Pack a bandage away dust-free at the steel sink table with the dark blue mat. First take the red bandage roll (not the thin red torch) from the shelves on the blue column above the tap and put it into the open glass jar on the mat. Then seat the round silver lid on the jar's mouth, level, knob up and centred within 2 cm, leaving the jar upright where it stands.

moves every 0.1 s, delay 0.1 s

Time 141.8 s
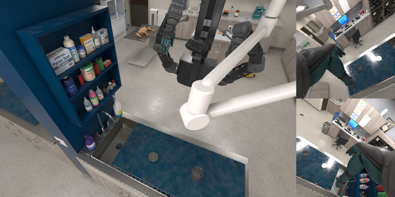C543 R527609483500600500457500410096t515488623i521606624m504606625r487607622e517634553 L610623448500600501542499591096t515512623i521394624m504394625r487393622e684639483

hold
B500500494
B500500480
B500500462
B500500447
B500500439
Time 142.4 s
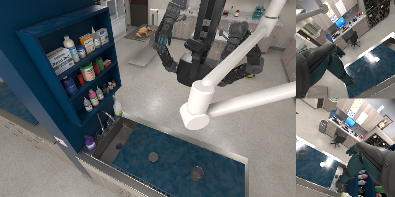C543 R520609491500600500448500414096t515488623i521606624m504606625r487607622e517634562 L598623448500600501551499586096t515512623i521394624m504394625r487393622e676639477

B500500440
B500500448
B500500463
B500500482
hold
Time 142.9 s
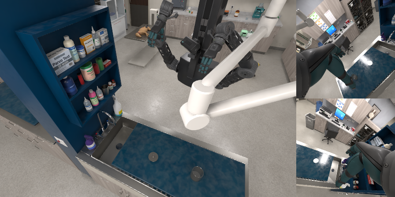C543 R509609507500600500435500424096t515488623i521606624m504606625r487607622e518634578 L580623452501600501564499576096t515512623i521394624m504394625r487393622e661639467

hold
hold
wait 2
Ri499500500m500496500
Ri497500500m500476497r500484501
Ri496500500m501450480r500456492
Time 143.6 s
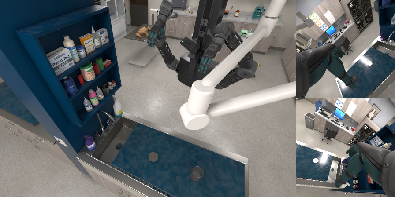C543 R509609507500600500435500424096t515488623i521606624m504603625r487606622e518634577 L580623451501600501564499577096t515512623i521394624m504394625r487393622e661639467

Ri495500500m502446456r502438465
Rm502467457r503453448
Rm501488474r502480458
hold
Rm500499495r500501492
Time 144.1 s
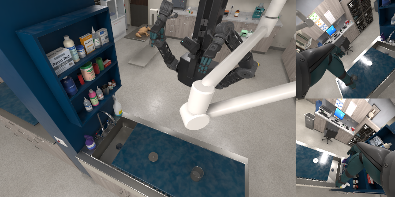C543 R509609507500600500435500424072t515488623i515605624m506544578r490540571e518634577 L580623451501600501564499577096t515512623i521394624m504394625r487393622e661639467

hold
R499501500
R492503498500504501500
R478509494499512503500
R460518489499521505500
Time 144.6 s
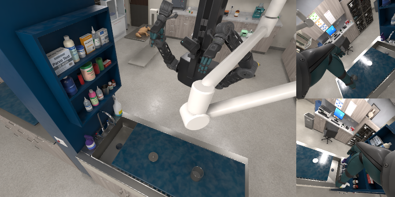C543 R507610506499600499432499427072t515488623i515605624m506544574r490541566e517634577 L580623451501600501564499577096t515512623i521394624m504394625r487393622e661639467

R443526488498529508500
R429533488497535513500
R419540492496538518500
R414545496496537522500
R413548501496533525500
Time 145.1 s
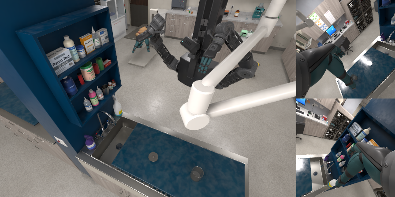C543 R471626501476597501405477477072t515488623i515605624m506544574r490541566e506642578 L580623451500600501564499577096t515512623i521394624m504394625r487393622e661639467

R419550504497528527500
R428550506499521528500
R440548505500514527500
R453544505501508523500
R466537504501503518500
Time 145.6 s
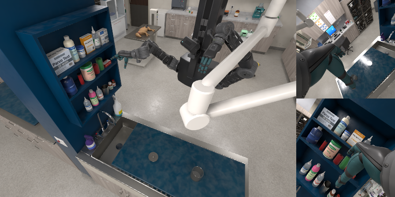C543 R432651503437576515425435514072t515488623i515605624m506544574r490541566e494653581 L580623451500600501564499577096t515512623i521394624m504394625r487393622e661639467

R477528502501501513500
R487517501501500507500e496505502
R495508500e500500501
R499501501500500501500
hold
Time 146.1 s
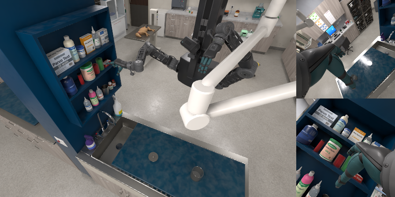C543 R422661504425564517437424514072t515488623i515605624m506544574r490541566e491656582 L580623451500600501564499577096t515512623i521394624m504394625r487393622e661639467

hold
hold
hold
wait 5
R489499504t500502500i500496501
R477498508t500510502i500487502
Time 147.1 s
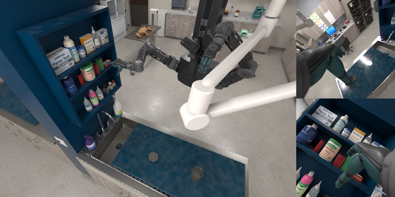C543 R421661505425564517438423515070t515488623i515604624m506544574r490541566e491656582 L580623451501600501564499577096t515512623i521394624m504394625r487393622e661639467

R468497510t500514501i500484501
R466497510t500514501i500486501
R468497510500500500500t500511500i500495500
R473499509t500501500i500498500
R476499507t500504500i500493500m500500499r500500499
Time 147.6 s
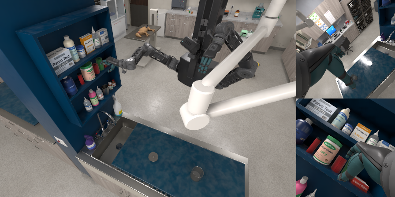C543 R404659510426565518437424515045t515506625i515587626m506544574r490541566e489659583 L580623451501600501564499577096t515512623i521394624m504394625r487393622e661639467

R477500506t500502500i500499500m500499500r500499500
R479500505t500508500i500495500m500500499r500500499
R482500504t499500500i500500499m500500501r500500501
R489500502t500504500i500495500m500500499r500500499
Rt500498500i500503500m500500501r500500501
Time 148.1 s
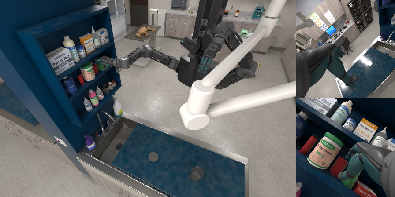C543 R394659512426564517437424515038t515509625i515582625m506544574r490540566e488662581 L580623451501600501564499577096t515512623i521394624m504394625r487393622e661639467

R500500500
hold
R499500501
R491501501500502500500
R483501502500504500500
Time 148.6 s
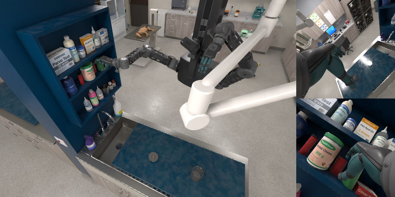C543 R393659513426564518437423515041t515508625i515585625m506544575r490540566e488662580 L580624452501600501564499577096t515512623i521394624m504394625r487393622e661639467

R480500502500505500500
R482500502500505500500
R489500501
hold
hold
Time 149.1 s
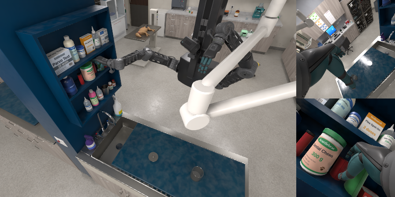C543 R386659514427565523438424519041t515508625i515585625m506544575r490540566e488665572 L580623451501600501564499577096t515512623i521394624m504394625r487393622e661639467

hold
R499504500
R498508500t500503500i500497500
R498510500i500495500m500500499r500500499
R499507500t500503500m500500499r501500500
R501503500t500503500i500496500m501500500r501500500
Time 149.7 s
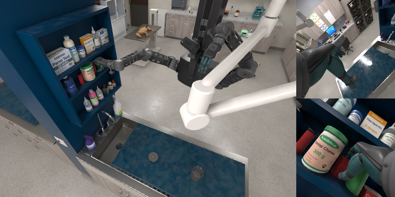C543 R385663514427564523438423519037t515510625i515581625m506544574r490540566e487666572 L580623451501600501564499577096t515512623i521394624m504394625r487393622e661639467

R504499499t500509500i500495500m500500501r500500501
R507495498t500509500i500495500r499500500
R509493497499500498500t500510500i500490500
R509494496499500497500t500503500i500495500
R509495497499501497500t500508500i500495500
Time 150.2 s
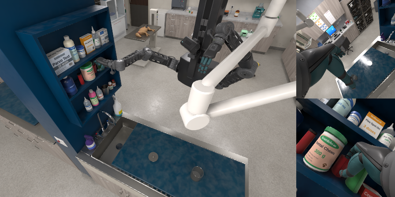C543 R388661513428566522437425520022t515521625i515573625m506543575r490540566e488664573 L580623451501600501564499577096t515512623i521394624m504394625r487393622e661639467

R509496497499501497500t500504500i500495500
R508497497499500497500t500505500
R508499498499500497500t500503500i500495500
R507501498499500497500t500506499i500496499m500500499
R505502499t500504500i500496500
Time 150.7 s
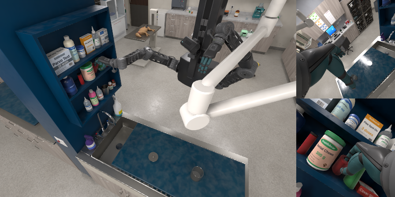C543 R393660511432570522433428521012t515527625i515566626m506543575r490540566e489663572 L580623451501600501564499577096t515512623i521394624m504394625r487393622e661639467

R503502499t500504499i500496499
Rt500501500i500498500
Rt500504499i500496499
R500500500t499503500i500497500m500500501
Rt499504500
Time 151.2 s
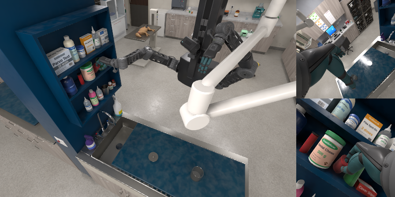C543 R394660511432571521433429521005t515532624i516562625m506543574r490540566e489663573 L580623451501600501564499577096t515512623i521394624m504394625r487393622e661639467

Rt500501500i500499500
Rt501505498i501495498m500500498r500500498
Rt501507497i501493497m500500497r500500497
Rt501509498i501492498m500500497
Rm500500497r500500497
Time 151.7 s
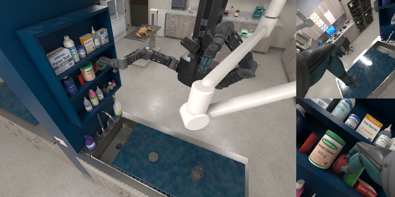C543 R394660511432571521433429521003t515534624i516560624m506544572r490540564e489663573 L580623451501600501564499577096t515512623i521394624m504394625r487393622e661639467

Rm500500497r500500497
Rm500500497
R501500500m500500497r500501497
R508497497
R516494495t502508497m500500497r500501497
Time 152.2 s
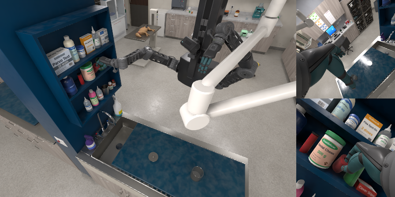C543 R394660511433571521433429521003t515534624i516560625m506544568r490541559e489662573 L580623451501600501564499577096t515512623i521394624m504394625r487393622e661639467

R523493492t502504499i501496499m500500497
R526495492r500501499
R534497489t501504499
R541498487r500500501
R545498485t500506498m500500501
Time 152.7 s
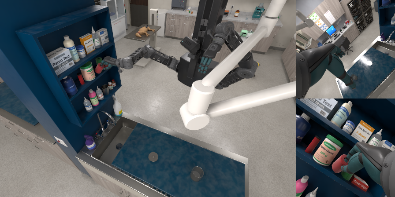C543 R409658506432570521433429521003t516534624i516561625m506544565r490542557e492658575 L580623451501600501564499577096t515512623i521394624m504394625r487393622e661639467

R544498486t500507498i500494498m500501500
R540498487t501508498i501493498m500501499r500501499
R534498489t501509497i501491497
R520499494t502510497i502490497m500500499r500501498
Rt501506498i500494498m500500499
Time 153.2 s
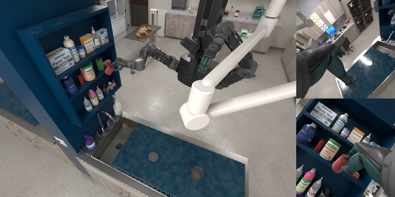C543 R430657499432570521433429521003t515534624i516560625m507545564r490543557e495654573 L580623451501600501564499577096t515512623i521394624m504394625r487393622e661639467

R500500500t501504499i500496499r500499500
Rm500500501r500499501
Rm500500502r500499502
hold
B500500502
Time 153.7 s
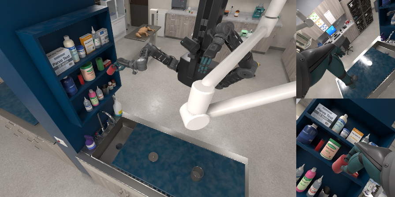C543 R430657499432571521433429522004t516534624i515561625m507545565r490542558e495654573 L580623451501600501564499577096t515512623i521394624m504394625r487393622e661639467

B501500508
B503501518
B505502528
B507501537
B509501545
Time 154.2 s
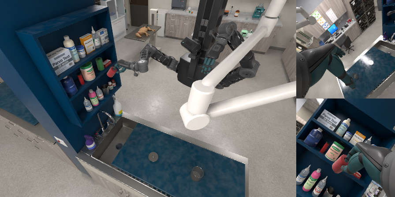C543 R434657487431571517431429517004t516534624i515561625m507545565r490542558e494654562 L587623448500600501559499580096t515512623i521394624m504394625r487393622e667639470

B510502553
B511502560
B513502566
B514501571
B515500576
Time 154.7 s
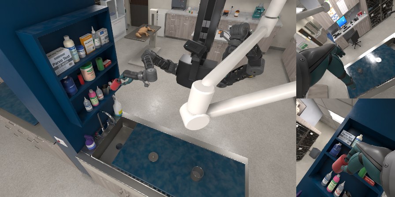C543 R452657445429571502429429502004t516534624i515561625m507545565r490542558e494654530 L609624441500600501541499591096t515512623i521394624m504394625r487393622e684639479

B516499579
B517498581
B517497582
B517496583
B516496582
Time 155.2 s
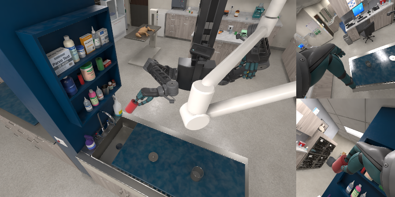C543 R487657397432571481432429481004t516534624i515561625m507545565r490542558e503654490 L639624438500600501512499599096t515512623i521394624m504394625r487393622e699639498

B515495579
B514494575
R499500500 B513493571
B511493566
B509494560
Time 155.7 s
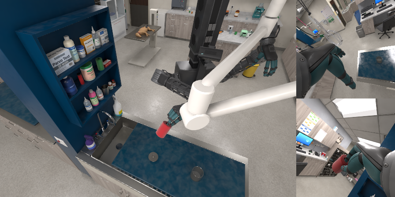C543 R530657363440571463440429463004t516534624i515561625m507545565r490542558e519654457 L664623445500600501484499599096t515512623i521394624m504394625r487393622e705639519

B508495552
B507495544
B505495536
B503497527
B502498518
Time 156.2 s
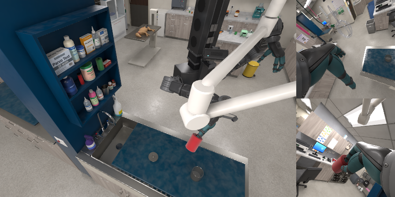C543 R560657349447571453447429453004t516534624i515561625m507545565r490542558e531654442 L678624453500600501467499594096t515512623i521394624m504394625r487393622e706639532

B501499508
hold
hold
hold
hold
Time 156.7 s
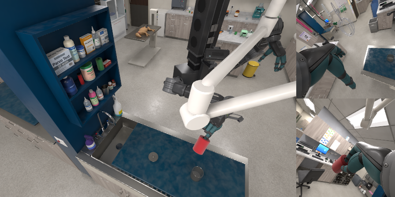C543 R564657348448571452448429452004t516534624i515561625m507545565r490542558e532654441 L679624455500600501465499594096t515512623i521394624m504394625r487393622e706639533

R505515503502500498500
R510532506504500496500
R514544507507500494500
R516547508507500493500
R517549509507500493500
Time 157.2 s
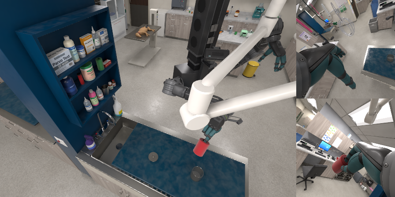C543 R568671350453577457444436447004t516534624i515561625m507545565r490542558e532658438 L679623455500600501465499594096t515512623i521394624m504394625r487393622e706639533

R516550509507500494500t500505499i501494498
R516550508507500494500
R515551508507500494500
R515551509507500494500t500507498i501494498r500501499
R515550508507500494500t500506499i501495499
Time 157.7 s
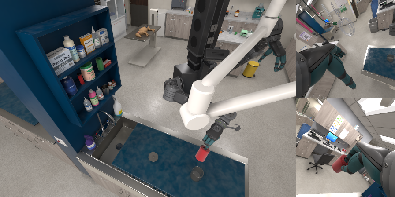C543 R577699355462586467438450440004t515534624i516560625m507545565r490542558e533667433 L679623455500600501465499594096t515512623i521394624m504394625r487393622e706639533

R515550508507499494500
R514551507507499493500r500499501
R513551507507500493500t501505498
R513551507507500493500
R513551507506500494500
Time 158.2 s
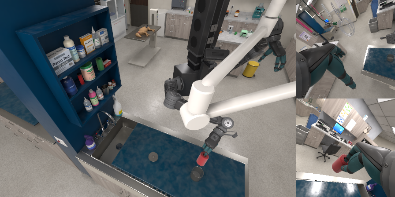C543 R585726360473594478433465434003t515534624i516561625m507545565r490542558e535678428 L679623455500600501465499594096t515512623i521394624m504394625r487393622e706639533

R513552507507500494500
R512552506507500494500
R512552506507499493500
R511552506507499493500
R511551506506500493500
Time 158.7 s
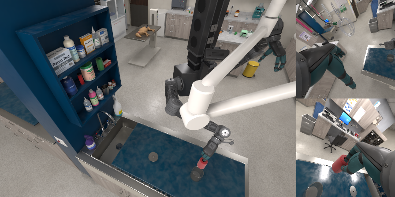C543 R592754364484598490430482430003t515534624i516561625m507545565r490542558e538691424 L679623455500600501465499594096t515512623i521394624m504394625r487393622e706639533

R511552505506500494500t501507499i501493498
R510553505506500494500t501505499i501494498
R509552505506500494500
R508550505507499493500t501507498i501493498r500501499
R507543504506499494500t501509497i501492497m500500499
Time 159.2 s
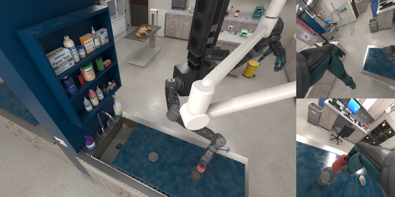C543 R598782367495600502429498429003t516534624i516560625m507545565r490542558e542705423 L679623455500600501465499594096t515512623i521394624m504394625r487393622e706639533

R505533502504500496500t501510497i501491497m500500498r500501498
R503518501t501511497i501489497
Rt500506498i500493498
R499500500500500499500t500504499i500495499
Rm500500501r500499501
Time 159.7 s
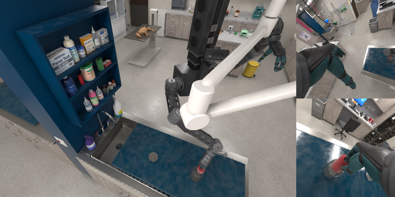C543 R600794368500600507430505429003t516534624i516560625m507545563r490543556e544710423 L679623455500600501465499594096t515512623i521394624m504394625r487393622e706639533

Rm500500502r500499502
R500501499
R494509498501500499500
R489519497502500499500
R491527498
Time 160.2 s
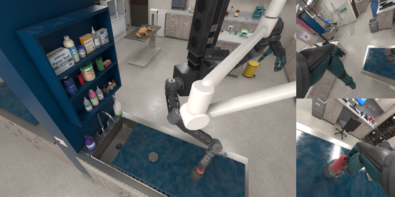C543 R598797368502600509430507429004t516534624i516560625m507545565r490542558e543712423 L679623455500600501465499594096t515512623i521394624m504394625r487393622e706639533

R497530499
R499532500
R499532500
R500530500
R501526500t501506498
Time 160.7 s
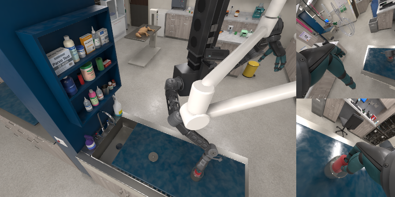C543 R597813367501600510430508429004t516534624i516560625m507545565r490542558e547721425 L679624455500600501465499594096t515512623i521394624m504394625r487393622e706639533

R500521500
R500517500i501494498
R500515500
R500514501
R500509501
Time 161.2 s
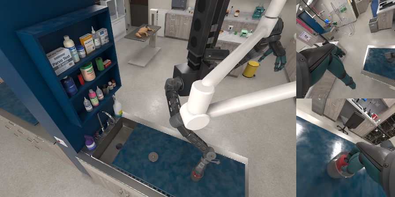C543 R597824367501600509430508429003t516534624i516560625m507545565r490542558e551727427 L679623455500600501465499594096t515512623i521394624m504394625r487393622e706639533

Rt500507498
Rt501509498i501494499m500500499r500501499
Rt501511497i501494498
Rt501509498i501495498
Rt500503499i500499499r500499500
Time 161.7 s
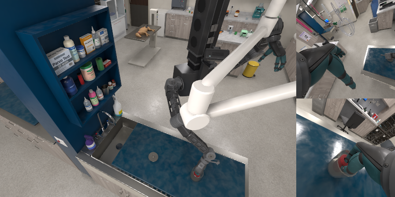C543 R597825367502600509430508429004t516533624i516558624m507545564r490543557e551727427 L679624455500600501465499594096t515512623i521394624m504394625r487393622e706639533

R498501499t500499500i500502500m500500501r500499501
Rt500497500i500503500
Rt500498500
hold
R500498500
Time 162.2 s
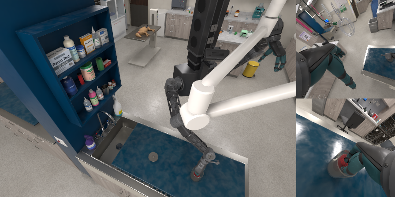C543 R597825367502600509430508429008t516530624i516562624m507545565r490542558e551727427 L679623455500600501465499594096t515512623i521394624m504394625r487393622e706639533

R500492500
R500484500
R500477500
R499473501i499501501m500500502r500499504
R490470504500502500500i499502501m499501504r500499505
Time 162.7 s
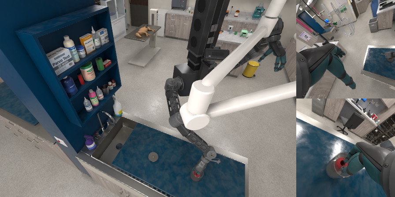C543 R596816367502600509430507429008t516530624i516562625m507545566r490541559e547722425 L679623455500600501465499594096t515512623i521394624m504394625r487393622e706639533

R479471508500505500500t499496500i499505501m499499506r500499505
R465481513500509500500m500499505r500499504
R456492518500511501500t500495500i500505500m500500502
R450499521500512501500t500495500i500505500m500500502
R450500521499512501500m500500502
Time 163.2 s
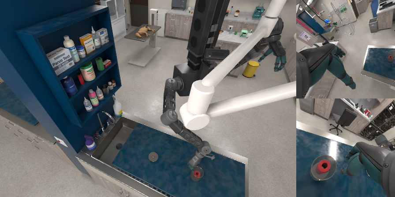C543 R578808375503600508419507441017t515524624i515569626m506544572r490540565e527714425 L679624455500600501465499594096t515512623i521394624m504394625r487393622e706639533

R450501521499513501500r500500501e462492509
R451504522500514501500m500500502
R452506522500516501500
R452509522499517502500
R452510522499517502500
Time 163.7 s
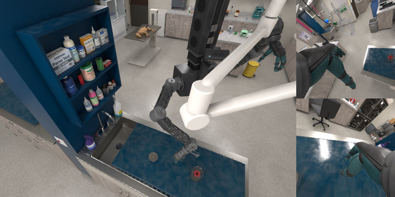C543 R551810386503600505406504465020t515522624i515571626m506544574r490540566e508712431 L679623455500600501465499594096t515512623i521394624m504394625r487393622e705639533

R453510522499517501500
R453510523499518501500
R452511523500518502500
R452510523500517502500
R453510522499517501500
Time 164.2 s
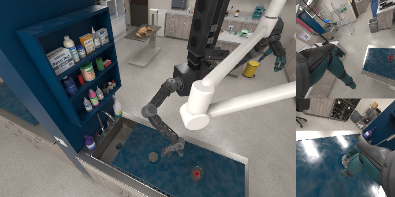C543 R526815398502600502400502497020t515522624i515572626m506544574r490540566e493713441 L679623455500600501465499594096t515512623i521394624m504394625r487393622e705639533

R455513522499517501500
R459516520499517501500
R468520516499512501500
R476524511499506501500e499504502
R485525507500502500500
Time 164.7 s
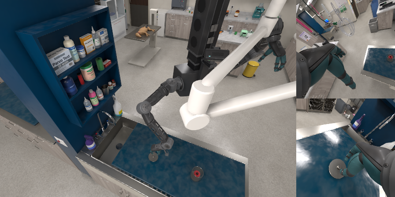C543 R506825407500600500402500521020t515522624i515572626m506544574r490540566e485715448 L679623455500600501465499594096t515512623i521394624m504394625r487393622e706639533

R491521504500501500500
R496513502
hold
R500500500
hold
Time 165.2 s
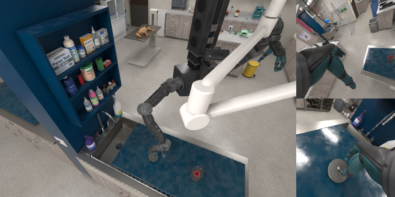C543 R504831408500600500402500521020t515522624i515572626m506544574r490540566e487717447 L679623455500600501465499594096t515512623i521394624m504394625r487393622e706639533

R500500500
hold
R501504500
R502511502e503509499
R502515503e504512499
R501514502
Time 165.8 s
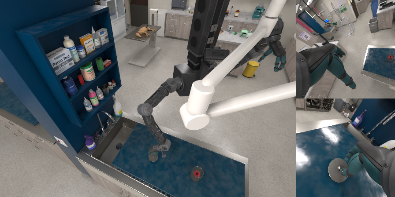C543 R504834409500600500402500521020t515522624i515572626m506544574r490540566e488720446 L679624455500600501465499594096t515512623i521394624m504394625r487393622e706639533

R501512500
R501511500
R500508501t500505500i500494500
R500503500
Rt500505500i500494500
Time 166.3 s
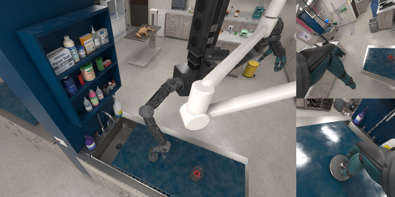C543 R505840409500600500402500521016t515525624i515569626m506544574r490540566e490722445 L679623455500600501465499594096t515512623i521394624m504394625r487393622e706639533

R500499500t500504500i500493500
R500498500t500504500i500494500
Rt500504500i501493500
Rt500501500i501497499
Rt501508498i502490497m500500499r500500499
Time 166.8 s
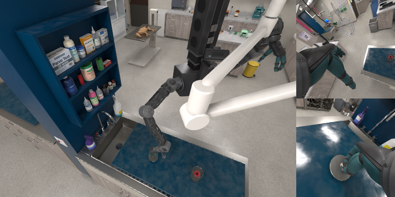C543 R505839409500600500402500521008t515529625i516561626m506544575r490540566e490722445 L679624455500600501465499594096t515512623i521394624m504394625r487393622e706639533

Rt501516495i502484494m500500497r500500497
R500494500t502521493i503480492
R501482499m500500497r500500497
R506473496500498500500t502520493i504479492m500500497r500500497
R514471492500495500500m500500497
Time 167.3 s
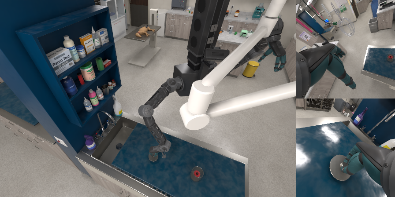C543 R505834409500600500402500521006t515531624i516560626m506544571r490540563e487719447 L679623455500600501465499594096t515512623i521394624m504394625r487393622e706639533

R526474488500491500500m500500497r500500497
R536478483500489500500
R543480479501487500500m500500497r500501497
R545481478501486500500
R544481479500486500500t504519493m500500497r500501498
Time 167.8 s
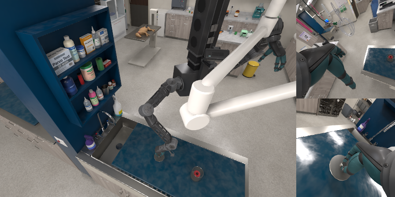C543 R522821401500600501400500502005t515531624i519560626m506544567r490541558e493717441 L679623455500600501465499594096t515512623i521394624m504394625r487393622e706639533

R544481479500486500500
R544481479500486500500m500501497r500501499e525494482
R544481478500486500500
R544481478500486500500
R544481479500486500500t504519494r500501499
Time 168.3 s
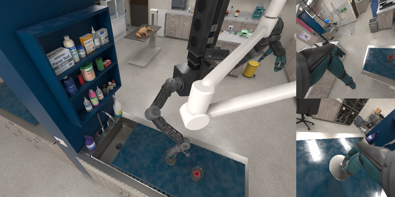C543 R546811389500600501403500476006t515531624i519560626m506545563r490542557e506715432 L679623455500600501465499594096t515512623i521394624m504394625r487393622e706639533

R544482479499486500500
R545485479499485500500
R545490479500486499500
R544495479500486499500
R542499479500486500500
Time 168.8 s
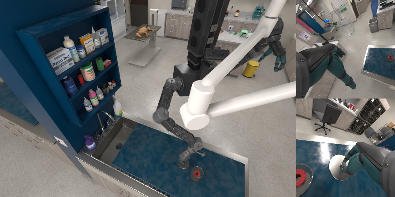C543 R570804378500600501412500452006t516531624i519559626m506545563r490543556e522714426 L679623455500600501465499594096t515512623i521394624m504394625r487393622e706639533

R542502480500486500500
R541504481500486499500
R539506482499487499500t504520493
R531509485499490500500
R520512490499494500500
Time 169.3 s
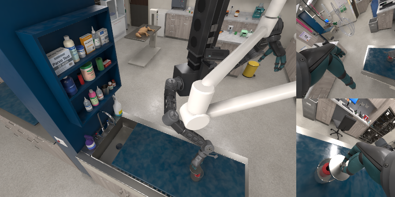C543 R591805368500600501427500432006t517531624i519559626m506545563r490543556e540717424 L679623455500600501465499594096t515512623i521394624m504394625r487393622e706639533

R509511495
R503506499
hold
R500500500
hold
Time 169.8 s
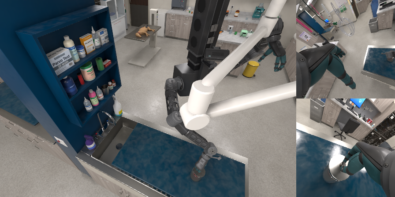C543 R595809366500600500429500430006t518531624i519559626m506545563r490543556e543719424 L679623455500600501465499594096t515512623i521394624m504394625r487393622e706639533

R499503500
R498509502
R497513502
R498512501
R499508500
R500504500
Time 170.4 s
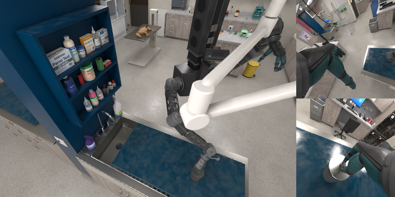C543 R594814367500600500429500429006t518531624i519559626m506545563r490543556e544722425 L679623455500600501465499594096t515512623i521394624m504394625r487393622e706639533

hold
hold
R500502501501499500500t502515496i500484494
R500501501t501505499i500495499
Rt500499500i501501500
Rt500497500i501503500
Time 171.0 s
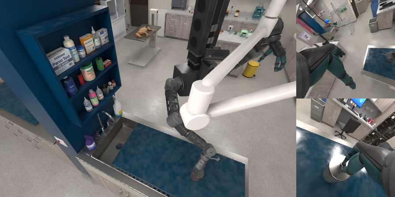C543 R594814366500600500430500429008t518530624i517560626m506545563r490543556e544722425 L679624455500600501465499594096t515512623i521394624m504394625r487393622e706639533

Rt500496500i501504500
Ri500503500
Rt500499500i500504500m500499502r500499502
Rt499501500i499504500
R500499500t499498500i499506500m500499503r500499503
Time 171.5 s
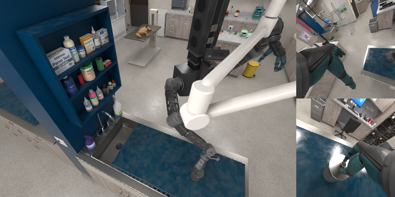C543 R594814367500600501430500429014t518526624i518565626m506545564r490542557e544722425 L679623455500600501465499594096t515512623i521394624m504394625r487393622e706639533

R500493500t498498500i498504500m500499506r500499505
R500486499t498495500i498505499m500500506r500499506
R500481499t498495500i498505499m500500506r500499505
R500478500t499495500m500500504r500499504
R502472502t499491500i499508500m500500503
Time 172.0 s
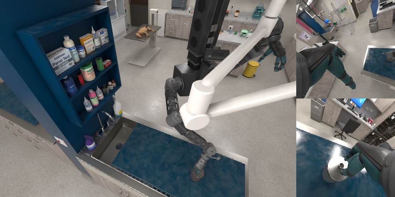C543 R594808367500600500430500429022t515521624i516573625m506544572r490540564e541718424 L679623455500600501465499594096t515512623i521394624m504394625r487393622e706639533

R504466504t500494500i500505500
R510462509t500489500i500510500m500500501
R514462513t500496500i500504500
R514467514t500491500i500509500
R512474512
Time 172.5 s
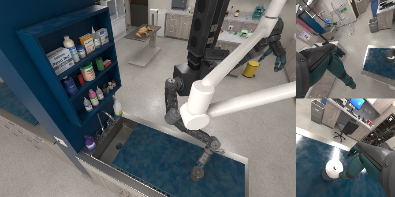C543 R599790371500600500430500429038t515510624i515583625m506543574r490540566e539708423 L679623455500600501465499594096t515512623i521394624m504394625r487393622e706639533

R507485507
hold
hold
hold
hold
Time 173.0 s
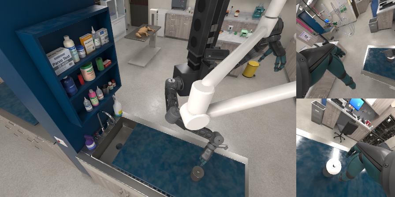C543 R601784374500600500430500429046t515505624i515589625m506543574r490540566e539706423 L679623455500600501465499594096t515512623i521394624m504394625r487393622e706639533

hold
hold
hold
hold
hold
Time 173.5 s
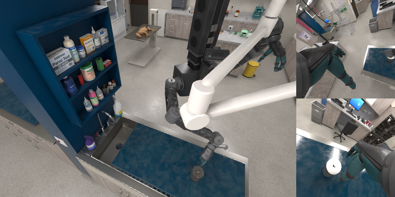C543 R601784374500600501430500429046t515505624i515589625m506543574r490540566e539707423 L679623455500600501465499594096t515512623i521394624m504394625r487393622e706639533

done
